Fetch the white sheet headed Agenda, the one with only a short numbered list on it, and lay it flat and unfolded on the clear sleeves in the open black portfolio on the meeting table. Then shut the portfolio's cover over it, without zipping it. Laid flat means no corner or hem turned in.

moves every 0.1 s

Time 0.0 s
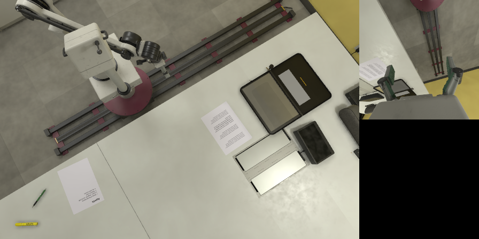C580 R475819382516598515461492592126e348724408

hold
B495500500
B482500500
B466499501
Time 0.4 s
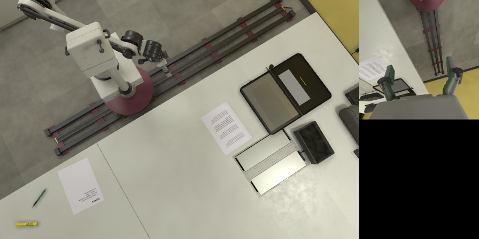C580 R477819383516598515461492592126e351724410

B454498501
B448499501
B450499501
B459499501
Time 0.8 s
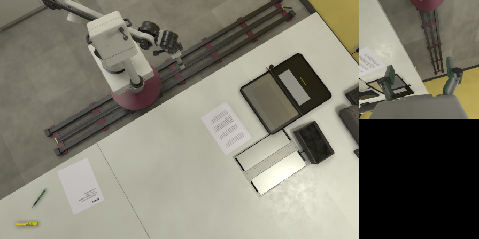C580 R496819395515598515461492592126e369724421

B473499500
hold
hold
hold
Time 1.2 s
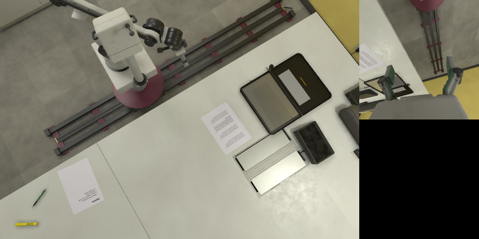C580 R501819399515598515461492592126e375724425

hold
hold
hold
hold
R493496502499498500500
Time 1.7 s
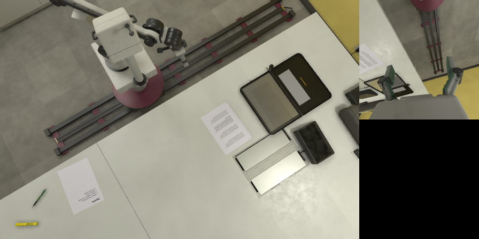C580 R501819399515598515461492592126e374724424

R484491504498494500500
R468484508496489500500
R454479511495484499500
R440476514494480499500
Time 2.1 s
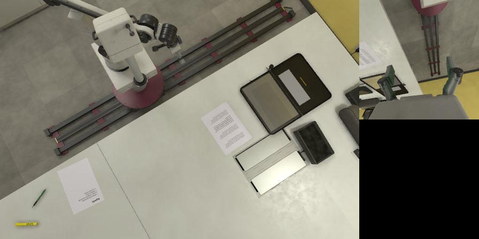C580 R492814401514598513450496587126e363727428

R431475515493477500500
R426478515493476500500
R424480513492475501500
R424477511493476502500
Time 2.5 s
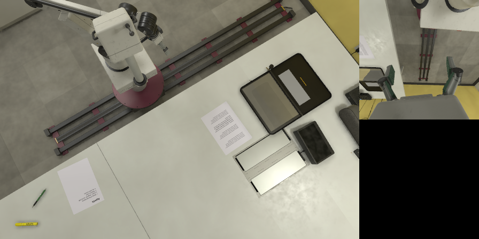C580 R467806406512599508428504569126e335741434

R427471507493477503500
R432461503495481505500
R437453500496485506500
R443444499497489506500
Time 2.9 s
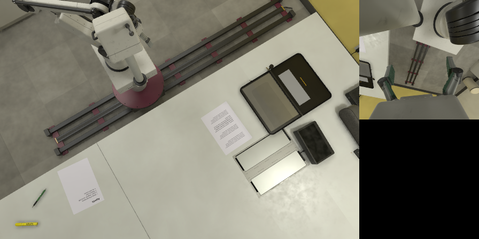C580 R443793408508600503413505550126e318757441

R446440500498492506500
R446439500499496507500
R447442499500500507500
R454455497500505506500
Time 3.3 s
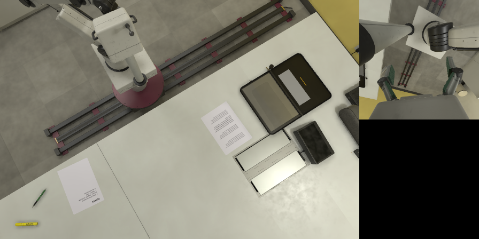C580 R424773408501600502410500544126e318762452

R462468494500510504500
R471481491500514503500
R478489489500517502500
R483495487500519502500
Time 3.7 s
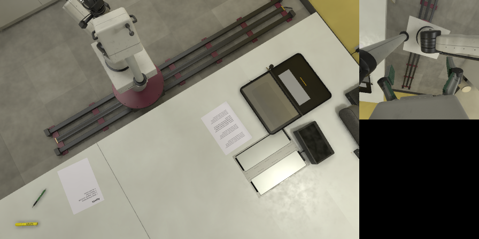C580 R412764405498600503417497556126e331763474

R484498486500520501500
R484499486500520501500
R483500488500520500500
R482500489499520501500
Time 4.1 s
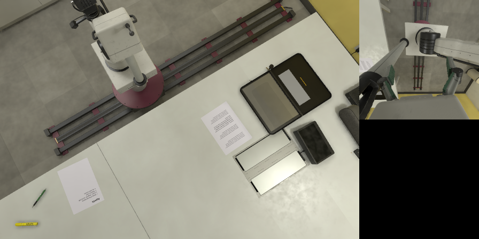C580 R407763401499600504432497574126e355762494

R481500490499520501500
R482501485499519500500
R485503478499517499500
R487506471499516499500
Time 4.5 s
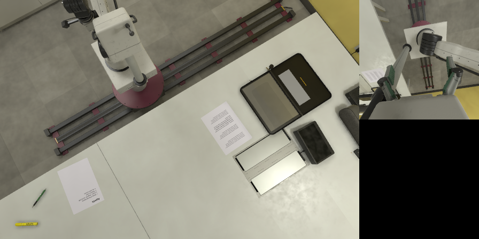C580 R401764396501600503451498587126e384761503

R486511454498513498500
R486517438497509497500
R486522427496505496500
R486526425495503496500
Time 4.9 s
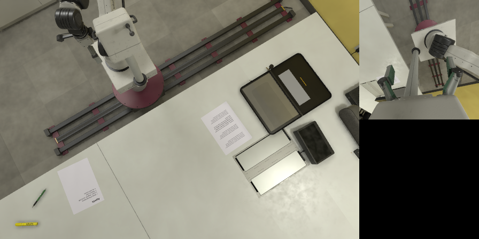C580 R396769377505600501462501593126e403752495

R485530426494501496500
R484533427493501496500
R480535429493500496500
R477536430493500496500
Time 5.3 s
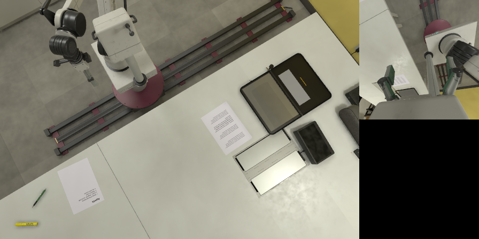C580 R391780352510599494464509593126e409740479

R474535431493500496500
R472533431493500496500
R469530431492500497500
R467528431492499497500
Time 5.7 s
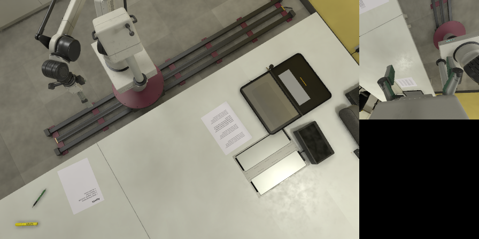C580 R383791331515598488464516592126e409730459

R466526431492499498500
R464525430492499498500
R463525431492499498500
R461525432492499498500
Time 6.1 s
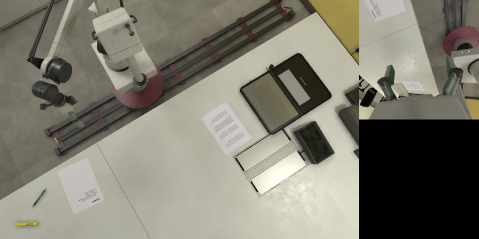C580 R369801304519596479463527589126e403723435

R459527435492499499500
R458530437492499499500
R457534440492499499500
R456537442492500499500
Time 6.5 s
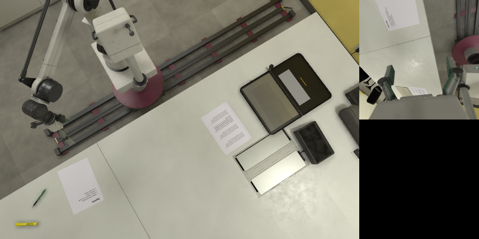C580 R354811282521593471463535586126e394721412

R455540445492500500500
R454542448492500500500
R453546452492500500500
R453548455493500500500
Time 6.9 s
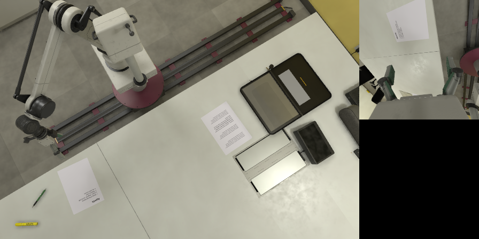C580 R338826264523590463463543582126e382726390

R456547461493500501500
R461544467494500501500
R469534477495500501500
R479524484
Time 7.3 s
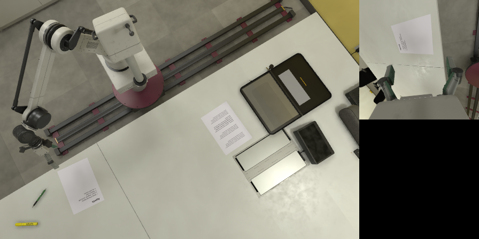C580 R326840252522587457462548579126e370733375

R489513492498500501500
R495506497
hold
hold
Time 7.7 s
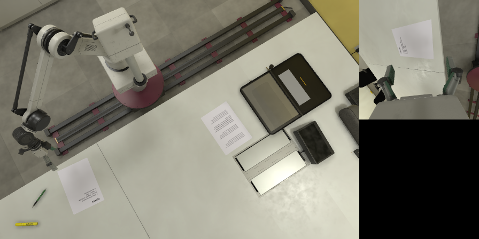C580 R321845250522587455462550578126e368735372

hold
hold
R500504500e500504500
R500511500e500511500
R500519500e500519500
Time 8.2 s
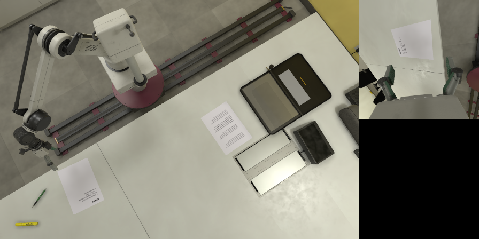C580 R321847250522587455462550578126e368737372

R500527500e499525499
R500531500e499528498
R500531500e499528498
R500528500e500527499
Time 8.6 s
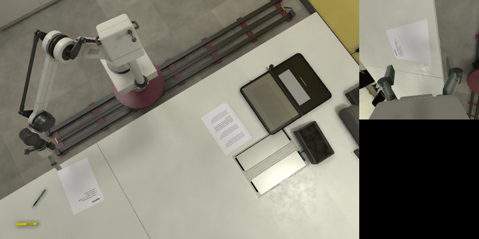C580 R321858250522587455462550578126e367746372

R500526500e500526500
R500526500e500526500
R500526500e500526500
R500526500e500526500
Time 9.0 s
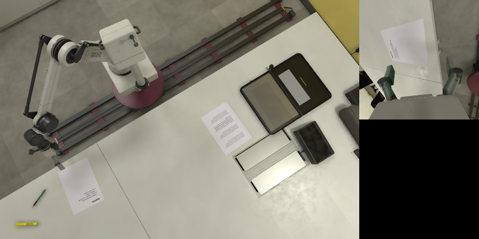C580 R321867250522587455462550578126e367755371

R500524500e500525501
R500518500e502524502
R500510500
R500504500
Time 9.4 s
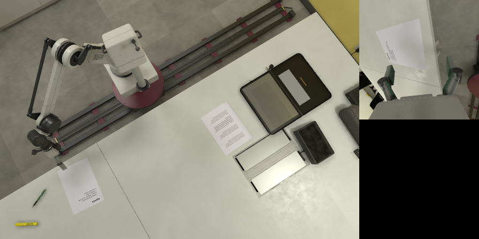C580 R321873250522587455462550578126e368763372

hold
hold
hold
hold
R500515497
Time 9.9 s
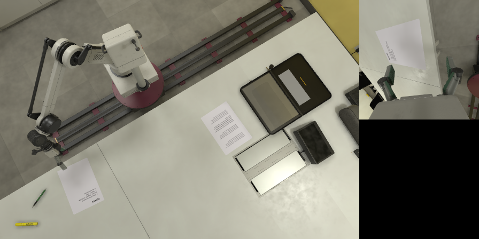C580 R321873250522587455462550578126e368763372

R501531495
R501547491
R501554491
R501555491
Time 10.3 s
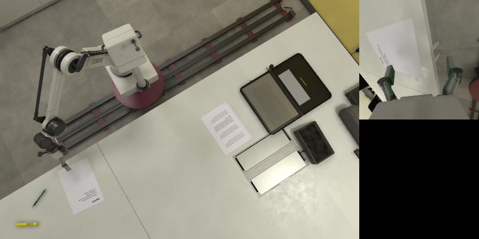C580 R322889247522586455462550578126e364768365

R501551492
R501541494
R501532495
R501524497
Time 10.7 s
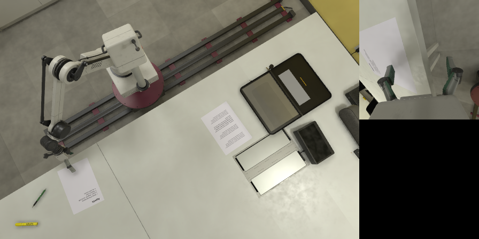C580 R322902245522586455462550578126e360775357

R502519498
R501513499
hold
hold
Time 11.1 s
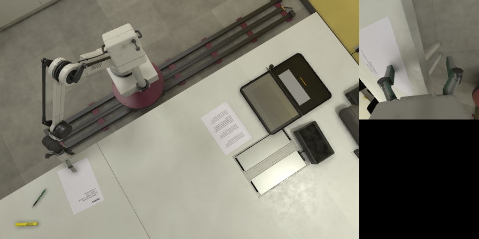C580 R322906244522585453463552577126e358777355

hold
hold
R496505509
R491504519
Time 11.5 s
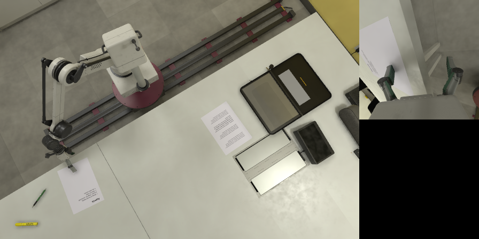C580 R322906245523585452463553576126e358777355

R487503527
R485503530
R485502530
R485502530
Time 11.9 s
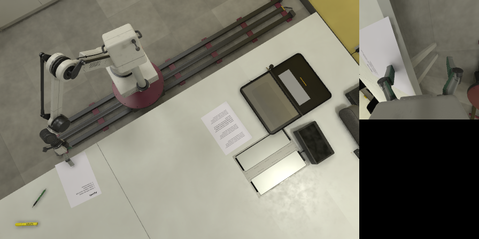C580 R317906255522585453463552577126e356775359

R486501529
R487501526
R491501518
hold
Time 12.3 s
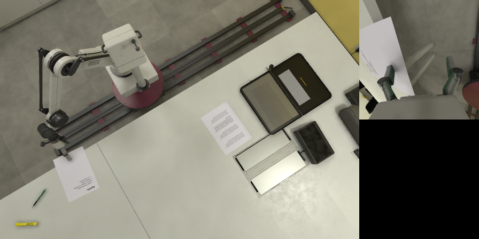C580 R313906263522586454462551577126e355773364

hold
hold
hold
R501495499498500498500
R502489497494500496491
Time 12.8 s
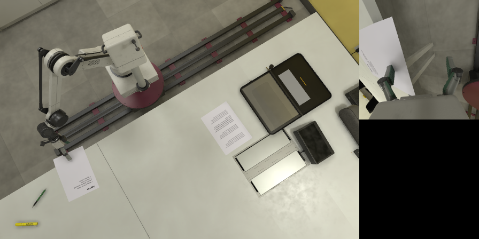C580 R313905263523585453463553576126e355773364

R503484495488500494500
R503485493484500493475
R503488493481500491500
R503490493480500490477
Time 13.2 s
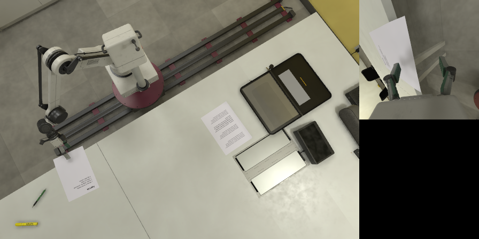C580 R314900261530572438468569565099e353772366

R503492493479500490500
R502493494479500490472
R502495495480500490500
R501495497480500490474
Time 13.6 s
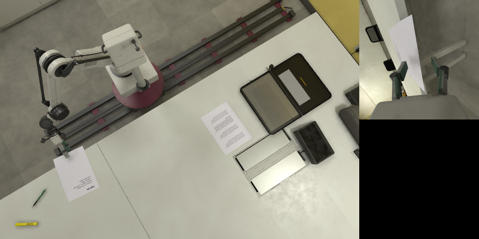C580 R315898259537551422478586546065e347777364

R501496498481500490500
R501496498483500491500
R500497499488500494500
hold
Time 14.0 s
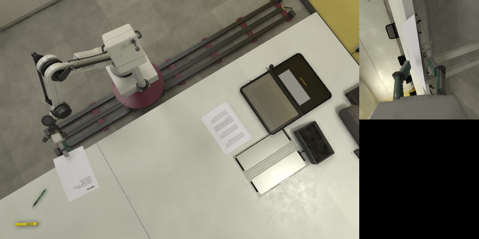C580 R315897258541532415486595529050e340783361

hold
R500500500500499500480
hold
R500500500500500500500
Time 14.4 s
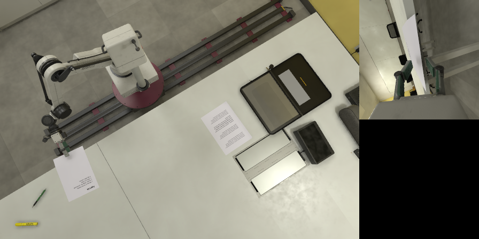C580 R315896258542531415486595528033e339784361

hold
R501500500500500500470
hold
hold
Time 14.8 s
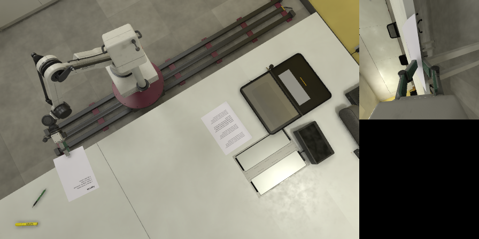C580 R316896258542531415487595528005e339784361

hold
hold
hold
hold
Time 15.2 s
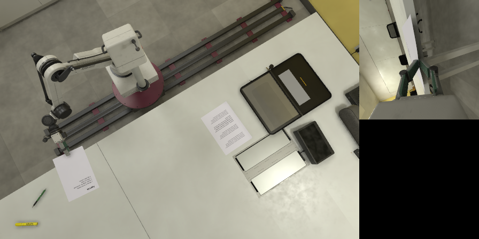C580 R316896258542531415487595528003e339784361

R500487498505500503500
R501473496511500505500
R503458495516500508500
R503452495519501509500
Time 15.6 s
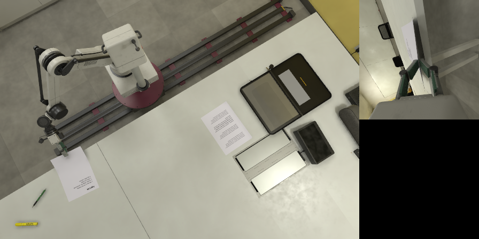C580 R316889257540542419482591538003e347776366

R503448493520502510500
R502445492520503510500
R501442489519504509500
R499440488519505508500
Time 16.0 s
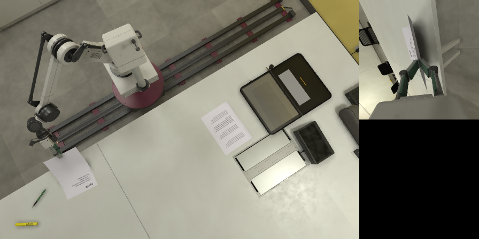C580 R316867254531568433473574562003e363763377

R497438484518508507500
R494437481516512507500
R490438475513518506500
R485441470510524504500
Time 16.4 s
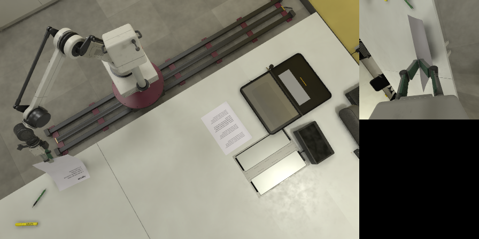C580 R315848248518581444476559577003e372758382

R480448465506529502500
R477454463503532502500
R475461463500534501500
R474465463499535501500
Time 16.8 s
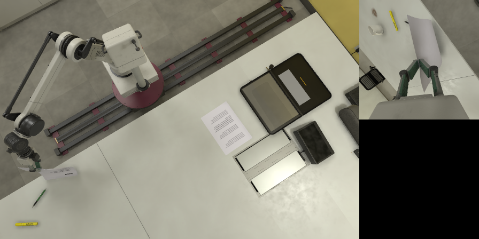C580 R306829235494585447510553584003e373759378

R474468463498535501500
R474469463498534501500
R475469464497534501500
R475471466497532501500
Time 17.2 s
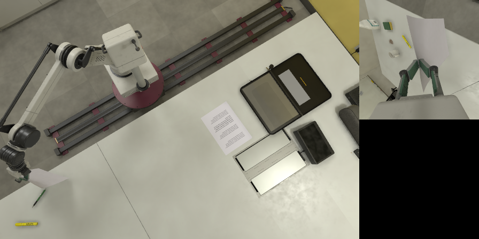C580 R297817222473584453542554573003e372764368

R479476471498527501500
R483482478498521501500
R490490486499513501500
hold
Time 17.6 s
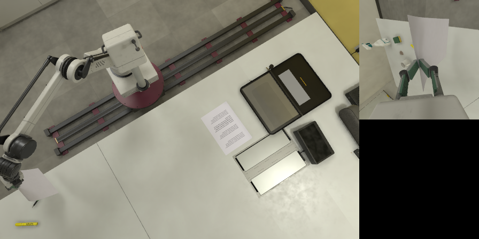C580 R292811216462583459557556561003e369772357

hold
hold
hold
hold
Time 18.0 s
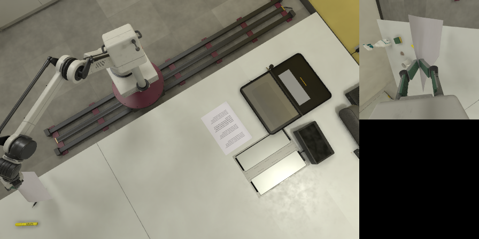C580 R292811215461583460557556560003e369772356

hold
R499501499
hold
hold
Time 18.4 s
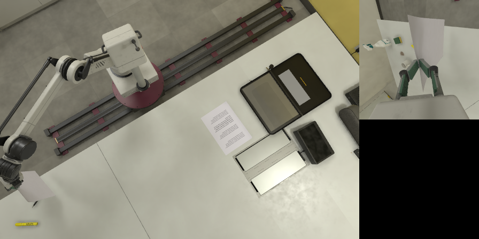C580 R292811215461583460557556560003e369772356

hold
hold
hold
hold
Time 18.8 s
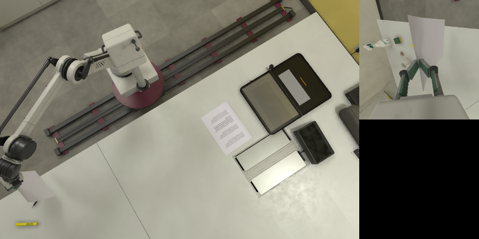C580 R292811215461583460557556560003e369772356

hold
hold
hold
B500500502
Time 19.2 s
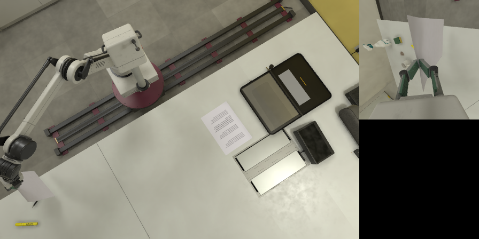C580 R292811215461583460557556560003e369772356

B497500507
B493500515
B488500523
B483500531
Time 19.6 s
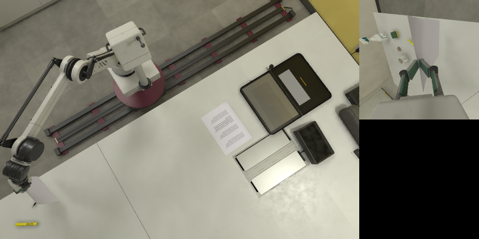C580 R306811211463583458554556563003e374773356

B479500538
B476501545
B472503552
B467504558
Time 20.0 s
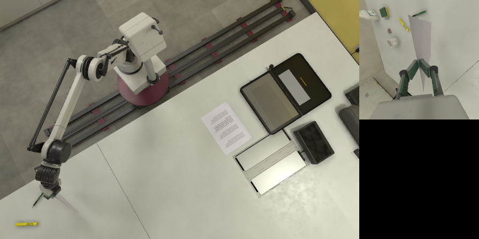C580 R347812205470583453545556570003e392773358

B463505564
B460508569
B458511573
B455514576
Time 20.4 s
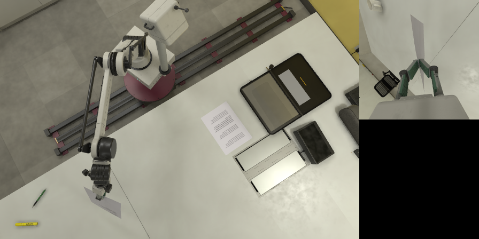C580 R411811205480583448529556578003e421773364

B453517579
B452521581
B453524583
B454527583
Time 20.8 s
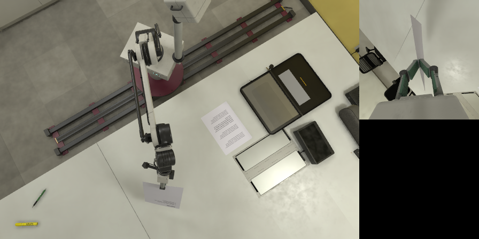C580 R488811219493583445509556583003e458773376

B456530583
B459533582
B462534581
R499500499500500499500 B465535578
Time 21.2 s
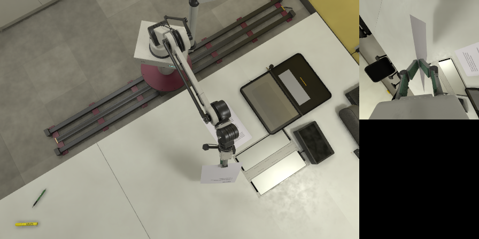C580 R563811248507583445489556582003e496773393

B469535575
R500501499 B473534571
B478533566
B482531560
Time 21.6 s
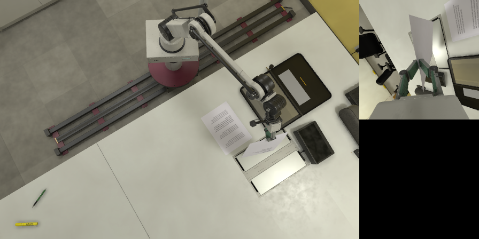C580 R622811281519583447472556578003e526772411

B484527555
B487524549
B491521542
B493518534
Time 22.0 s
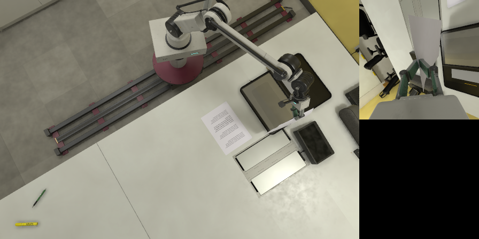C580 R657811308526583450462556573003e545772424

B495514527
B497510520
B498506512
hold
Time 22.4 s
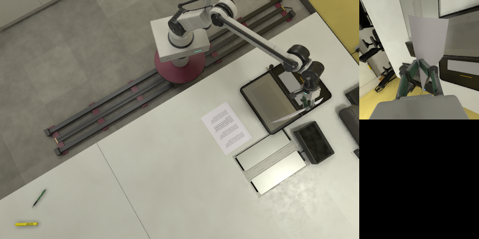C580 R669811319529583452458556571003e553772430

hold
hold
hold
hold
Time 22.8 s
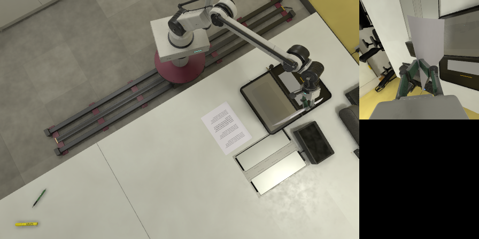C580 R668811319529583452458556571003e552772430

hold
hold
hold
hold
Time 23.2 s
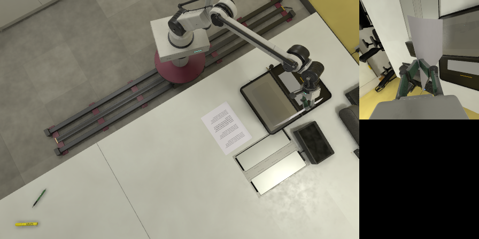C580 R668811319529583452458556571003e553772430

hold
R497509510
R494519519500499500500
R490527529
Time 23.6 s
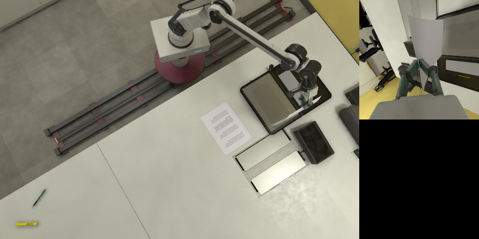C580 R667815323529582452458557571003e550770433

R488530533
R484531536501499501500
R480530538
R477530539
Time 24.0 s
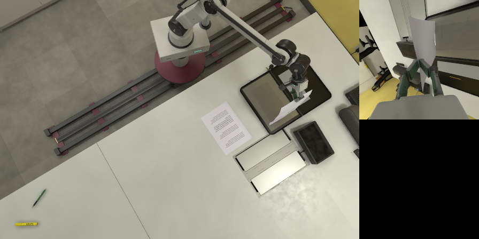C580 R661826335530583452457556570003e543763441

R476530540
R476532539500500500500
R476534538499500499500
R477538537497500498500
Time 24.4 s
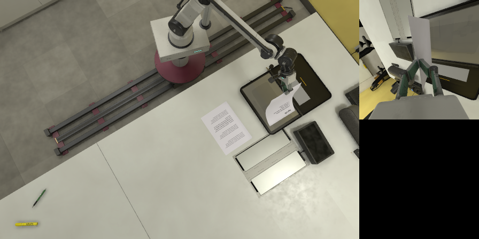C580 R653837349531582451458558570003e534757450

R478540537496500498500
R479543535494500497500
R479543534492500496500
R479544533491500495500
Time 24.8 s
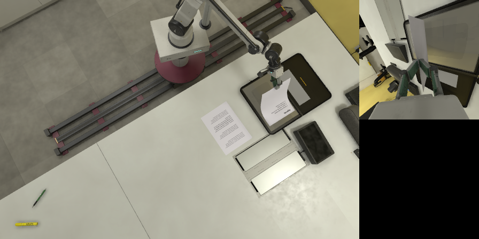C580 R646853361534576444461566564003e528754456

R479544533491500494500
R480545532490500494500
R482545530489500493500
R484545527488500493500
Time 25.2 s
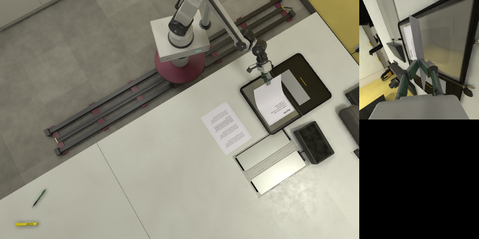C580 R639868372540564435467577555003e528754459

R486544523488500492500
R489541519488500493500
R491537515489500494500
R493532512491500495500
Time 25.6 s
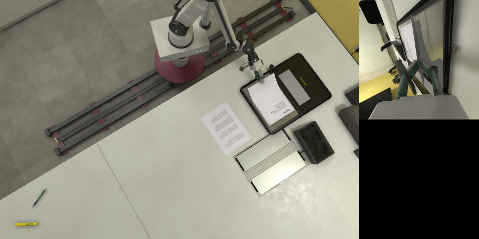C580 R635883379546550426474587542003e540758455

R494526509492500495500
R497517505
hold
hold
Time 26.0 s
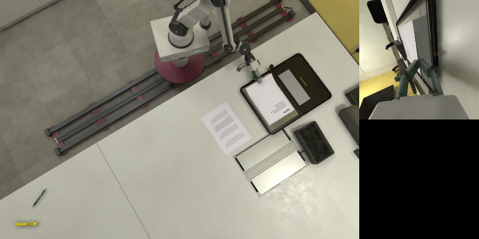C580 R634888381547544424477590538003e550763452

R499500500
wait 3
R501500501
R501500502
hold
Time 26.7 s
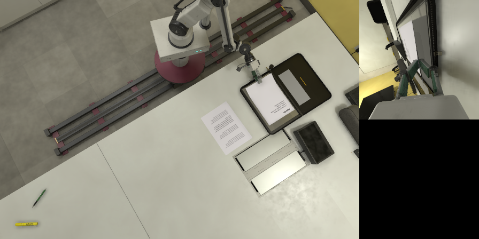C580 R634888381547544424477590538003e550763452

hold
hold
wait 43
R501500496
R502500493
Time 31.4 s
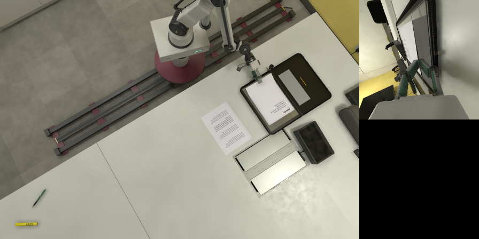C580 R634888381547544424477590538003e550763452

R503500490
R504500490
R504500490
R504500491
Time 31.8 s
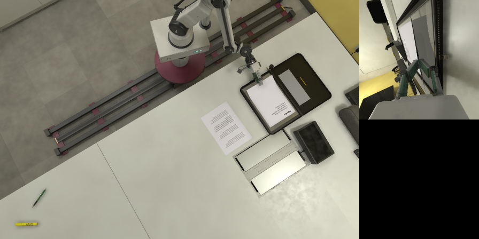C580 R635888377547544424477590538003e550764451

R502500493
hold
hold
hold
R501499499500500500514
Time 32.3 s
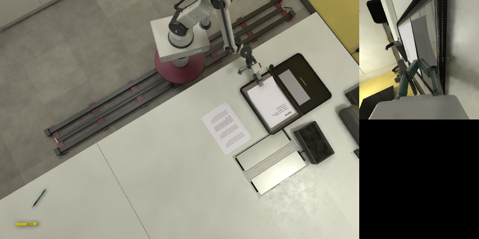C580 R636888376547544424477590538003e550764450

R501498499500500500517
R500497500
R497497504500500500512
R493497511
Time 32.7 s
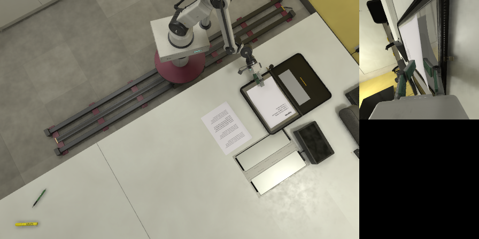C580 R635887376547544424477590538025e550764450

R489498519500500500504
R485496525
R483495527
R488495520
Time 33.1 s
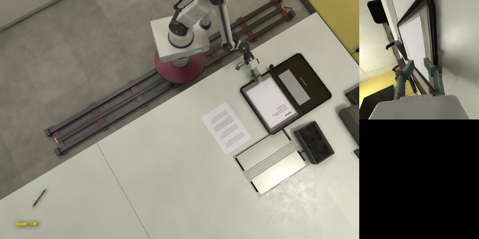C580 R631886383547544424477590538029e547761454

hold
hold
R500500500
hold
R500499501500500501500
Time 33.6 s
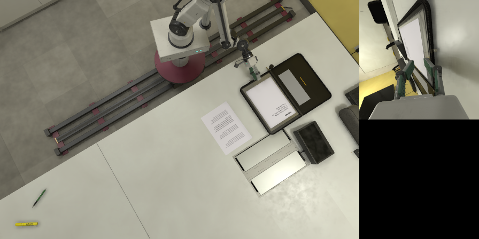C580 R629885386547544424477590538029e545760456

R505490506499497504500
R510479512498493508500
R516468517498490513500
R521463520497487516500
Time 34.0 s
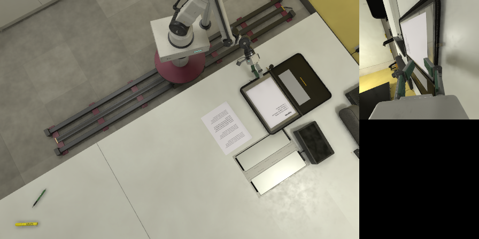C580 R632879389548547426467588535029e538757460

R527465521497486518500
R532471519497485518500
R538480517497485518500
R541487515497485518500
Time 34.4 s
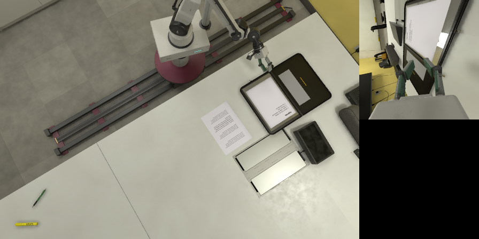C580 R641869395549555432446580526029e528753465

R545493514497485518500
R547496513497485518500
R548498512497486518500
R548499512497486518500
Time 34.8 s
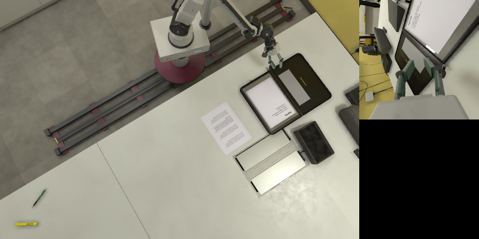C580 R657867400547563438426566512029e534755465

R548499512498485518500
R547499511498485518500
R547500512498485518500
R548501513497485518500
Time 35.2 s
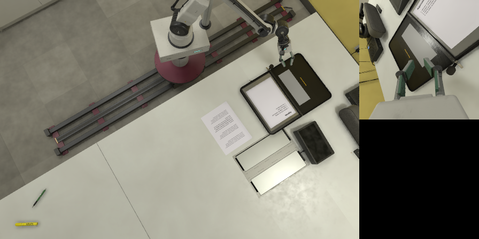C580 R676866405541573445411545493029e545759463

R549503513497486518500
R549505513497486518500
R549507514497486518500
R549509514497485518500
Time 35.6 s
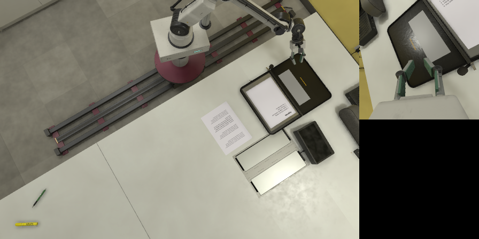C580 R693868410533579448406524476029e560767463

R550513515497485518500
R551517516498485518500
R551522517498486518500
R550524517498487517500
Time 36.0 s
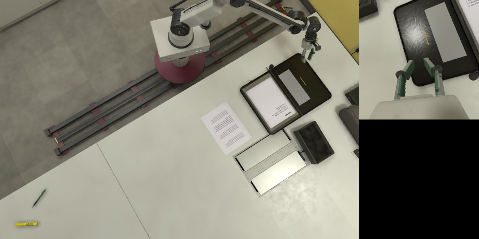C580 R711873415524584451409502459029e577781463

R543522516497488515500
R534518512498490511500
R520511507499494507500
hold
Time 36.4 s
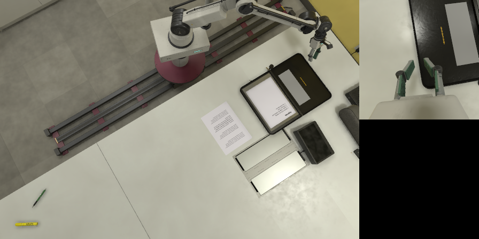C580 R723880420516586451415487448029e590796464

hold
hold
hold
R502509495
R504518489
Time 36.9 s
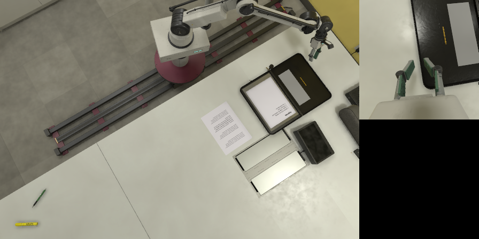C580 R724881420516586452416486448029e591797464

R505525485
R505525485
R504523488
R503519490
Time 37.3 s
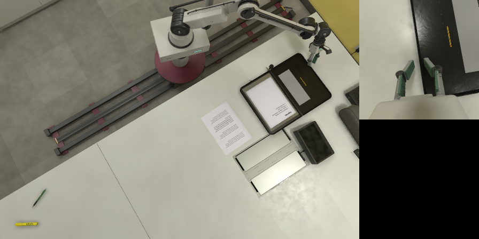C580 R726890415516586452416486448029e594802461

R501511494
R501505497
hold
R500500500500500500494
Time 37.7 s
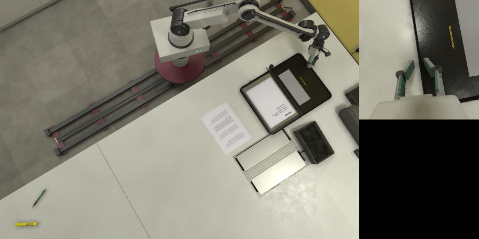C580 R726892413516586452416486448028e595804460

hold
hold
hold
R500500500500500500478
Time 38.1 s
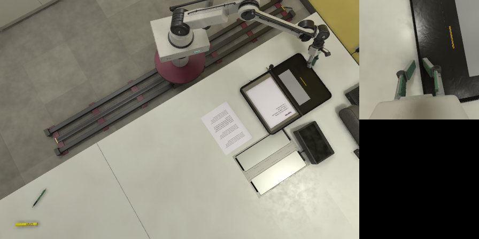C580 R726892413516586452416486448023e595804460

hold
hold
hold
hold
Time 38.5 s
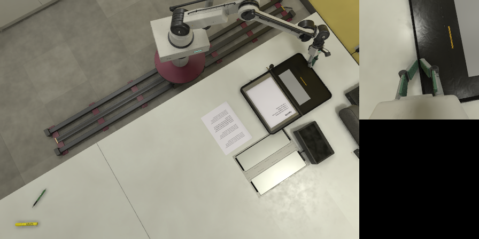C580 R726892413516586451416486448007e595804460

hold
hold
R500493501501499498500
R500484500502499496500
R498472499505499492500
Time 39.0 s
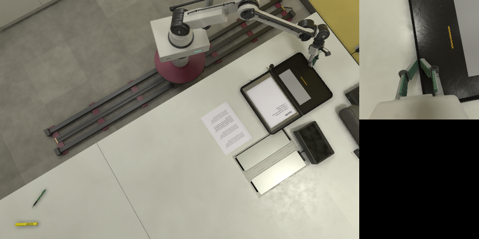C580 R726889413519586453415490448007e594802460

R496462497507499489500
R492453495508499486500
R488447493509500485500
R484444490509500484500
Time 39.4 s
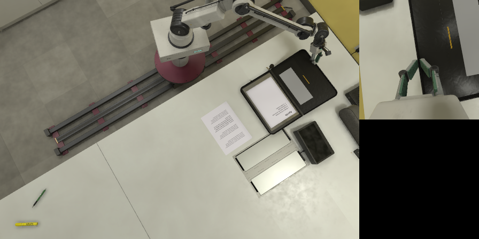C580 R724873412533587463415510448008e584789458

R480444487510500483500
R476445484510500482500
R472447482510500482500
R467450479509500482500
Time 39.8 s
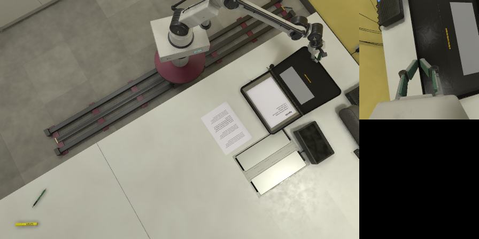C580 R715854407552581474420536451008e567773456

R464454477510500482500
R461458475510500482500
R459462474510500483500
R457466473511500482500
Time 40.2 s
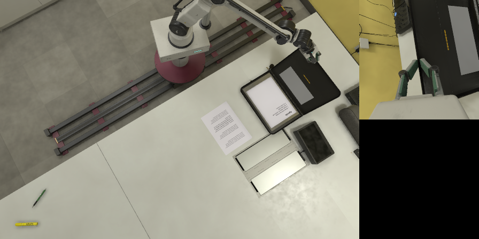C580 R704841400567572483430556457008e548762455

R457471472511500481500
R456476471512500480500
R455480471512500480500
R454485471512501480500
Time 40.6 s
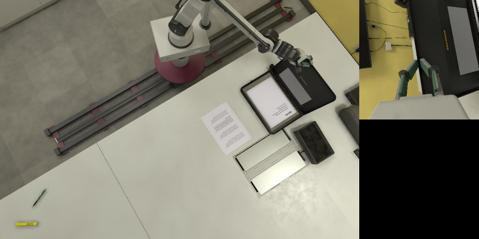C580 R687831389585553494449580468008e534756454

R454488470512501480500
R453493470512500480500
R453497470512500481500
R452501470512500480500
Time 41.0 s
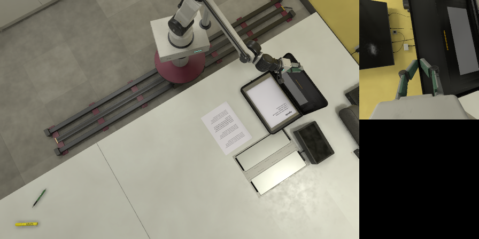C580 R671828379595530500471594482008e526755452

R453505470512500480500
R453509470512500480500
R454512471511500482514
R456515473508500490500
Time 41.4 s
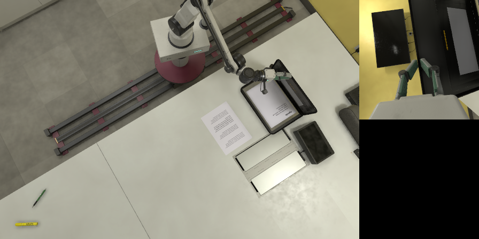C580 R656831370600509502491600495010e526756445

R458517474504500499500
R460521476501500506500
R462524476500501509512
R464528478500501510500
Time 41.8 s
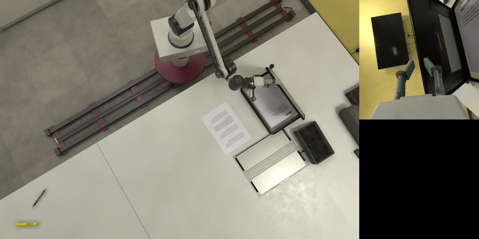C580 R640839360599512502488599499033e524757440

R467531479500501511500
R469535480500501511500
R471537480500501510500
R473540482501501510500
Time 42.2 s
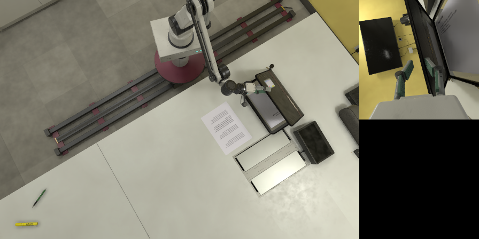C580 R629851353597524501476597499034e523759435

R475543483501501510500
R479545486500501510500
R481547487500501510500
R485545490500500510500
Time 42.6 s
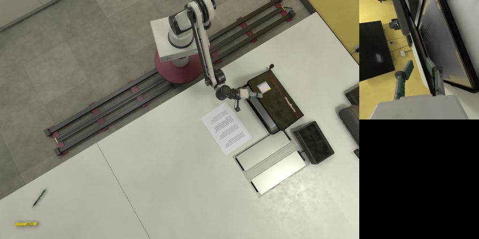C580 R622867348594534500466594500034e524762427

R489542492500500509500
R492536494500501508500
R495532496500501507500
R497525498500500506500
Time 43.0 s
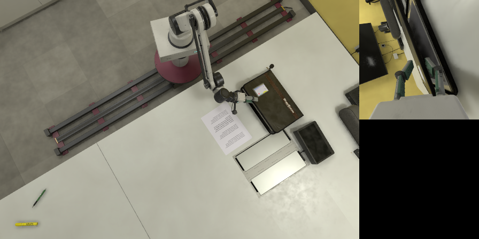C580 R619880346591542500458591500034e527767420

R498519499501500504500
R496514498
R492510495
R489507493500500501500
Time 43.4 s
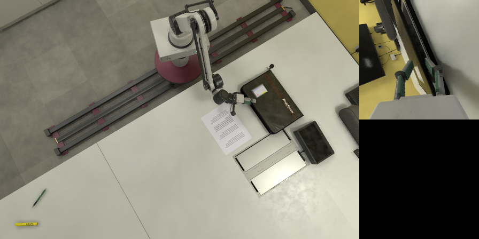C580 R617885345589545500455589501034e528769417

R488504493
R488504493
R487504492
R485503491
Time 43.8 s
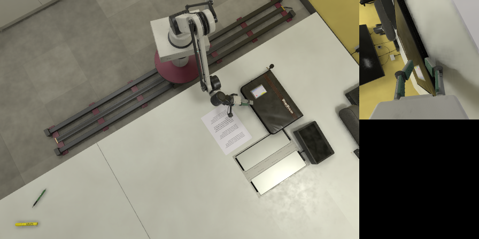C580 R613886342589545500455589501034e526770415

R485501490
R489500493
hold
hold
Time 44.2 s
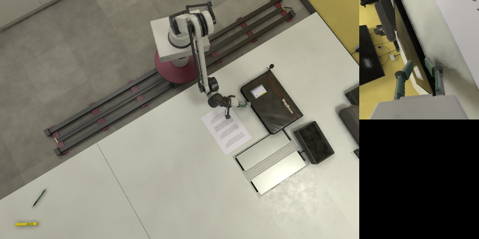C580 R610886340589545500455589500034e525770414

hold
R488491499500500501506
R477481499500501502521
R469470501501504507500
R469464504501507513528
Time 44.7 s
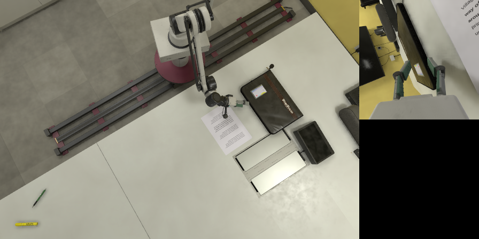C580 R603881340588548499452588502054e520766419

R473462507502509518500
R477463507502510520517
R480465507502511520500
R482466507502510519515
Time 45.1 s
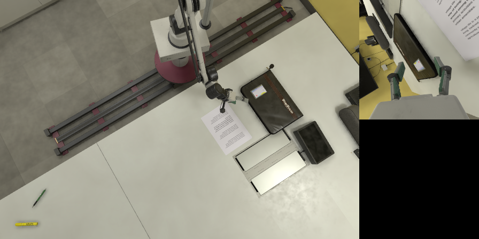C580 R595868342574567491434574510083e513755441

R484470507501509516500
R487477505501507513500
R492486503
hold
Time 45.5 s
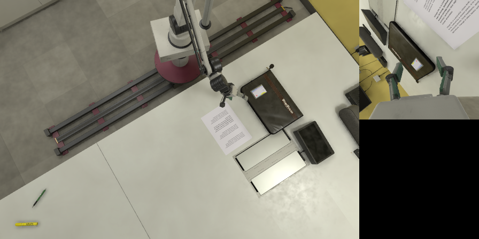C580 R590859344561578486424562517091e509752454

R499499500500501501500
hold
hold
hold
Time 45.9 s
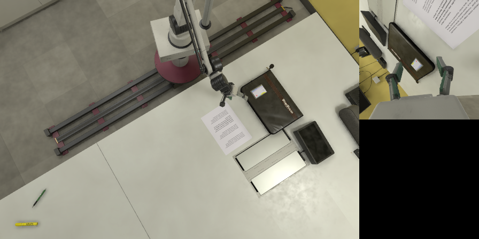C580 R590859344560579486423561518091e509751454

hold
hold
hold
hold
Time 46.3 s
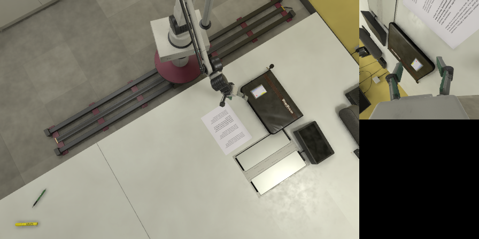C580 R590859344560579486423561518091e509751454

hold
hold
hold
hold
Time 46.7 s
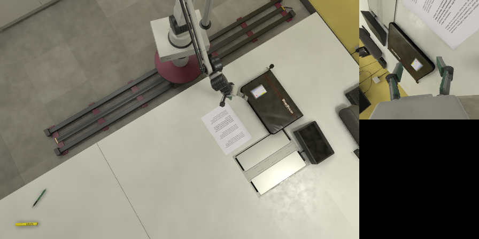C580 R590859344560579486423561518091e509751454

done
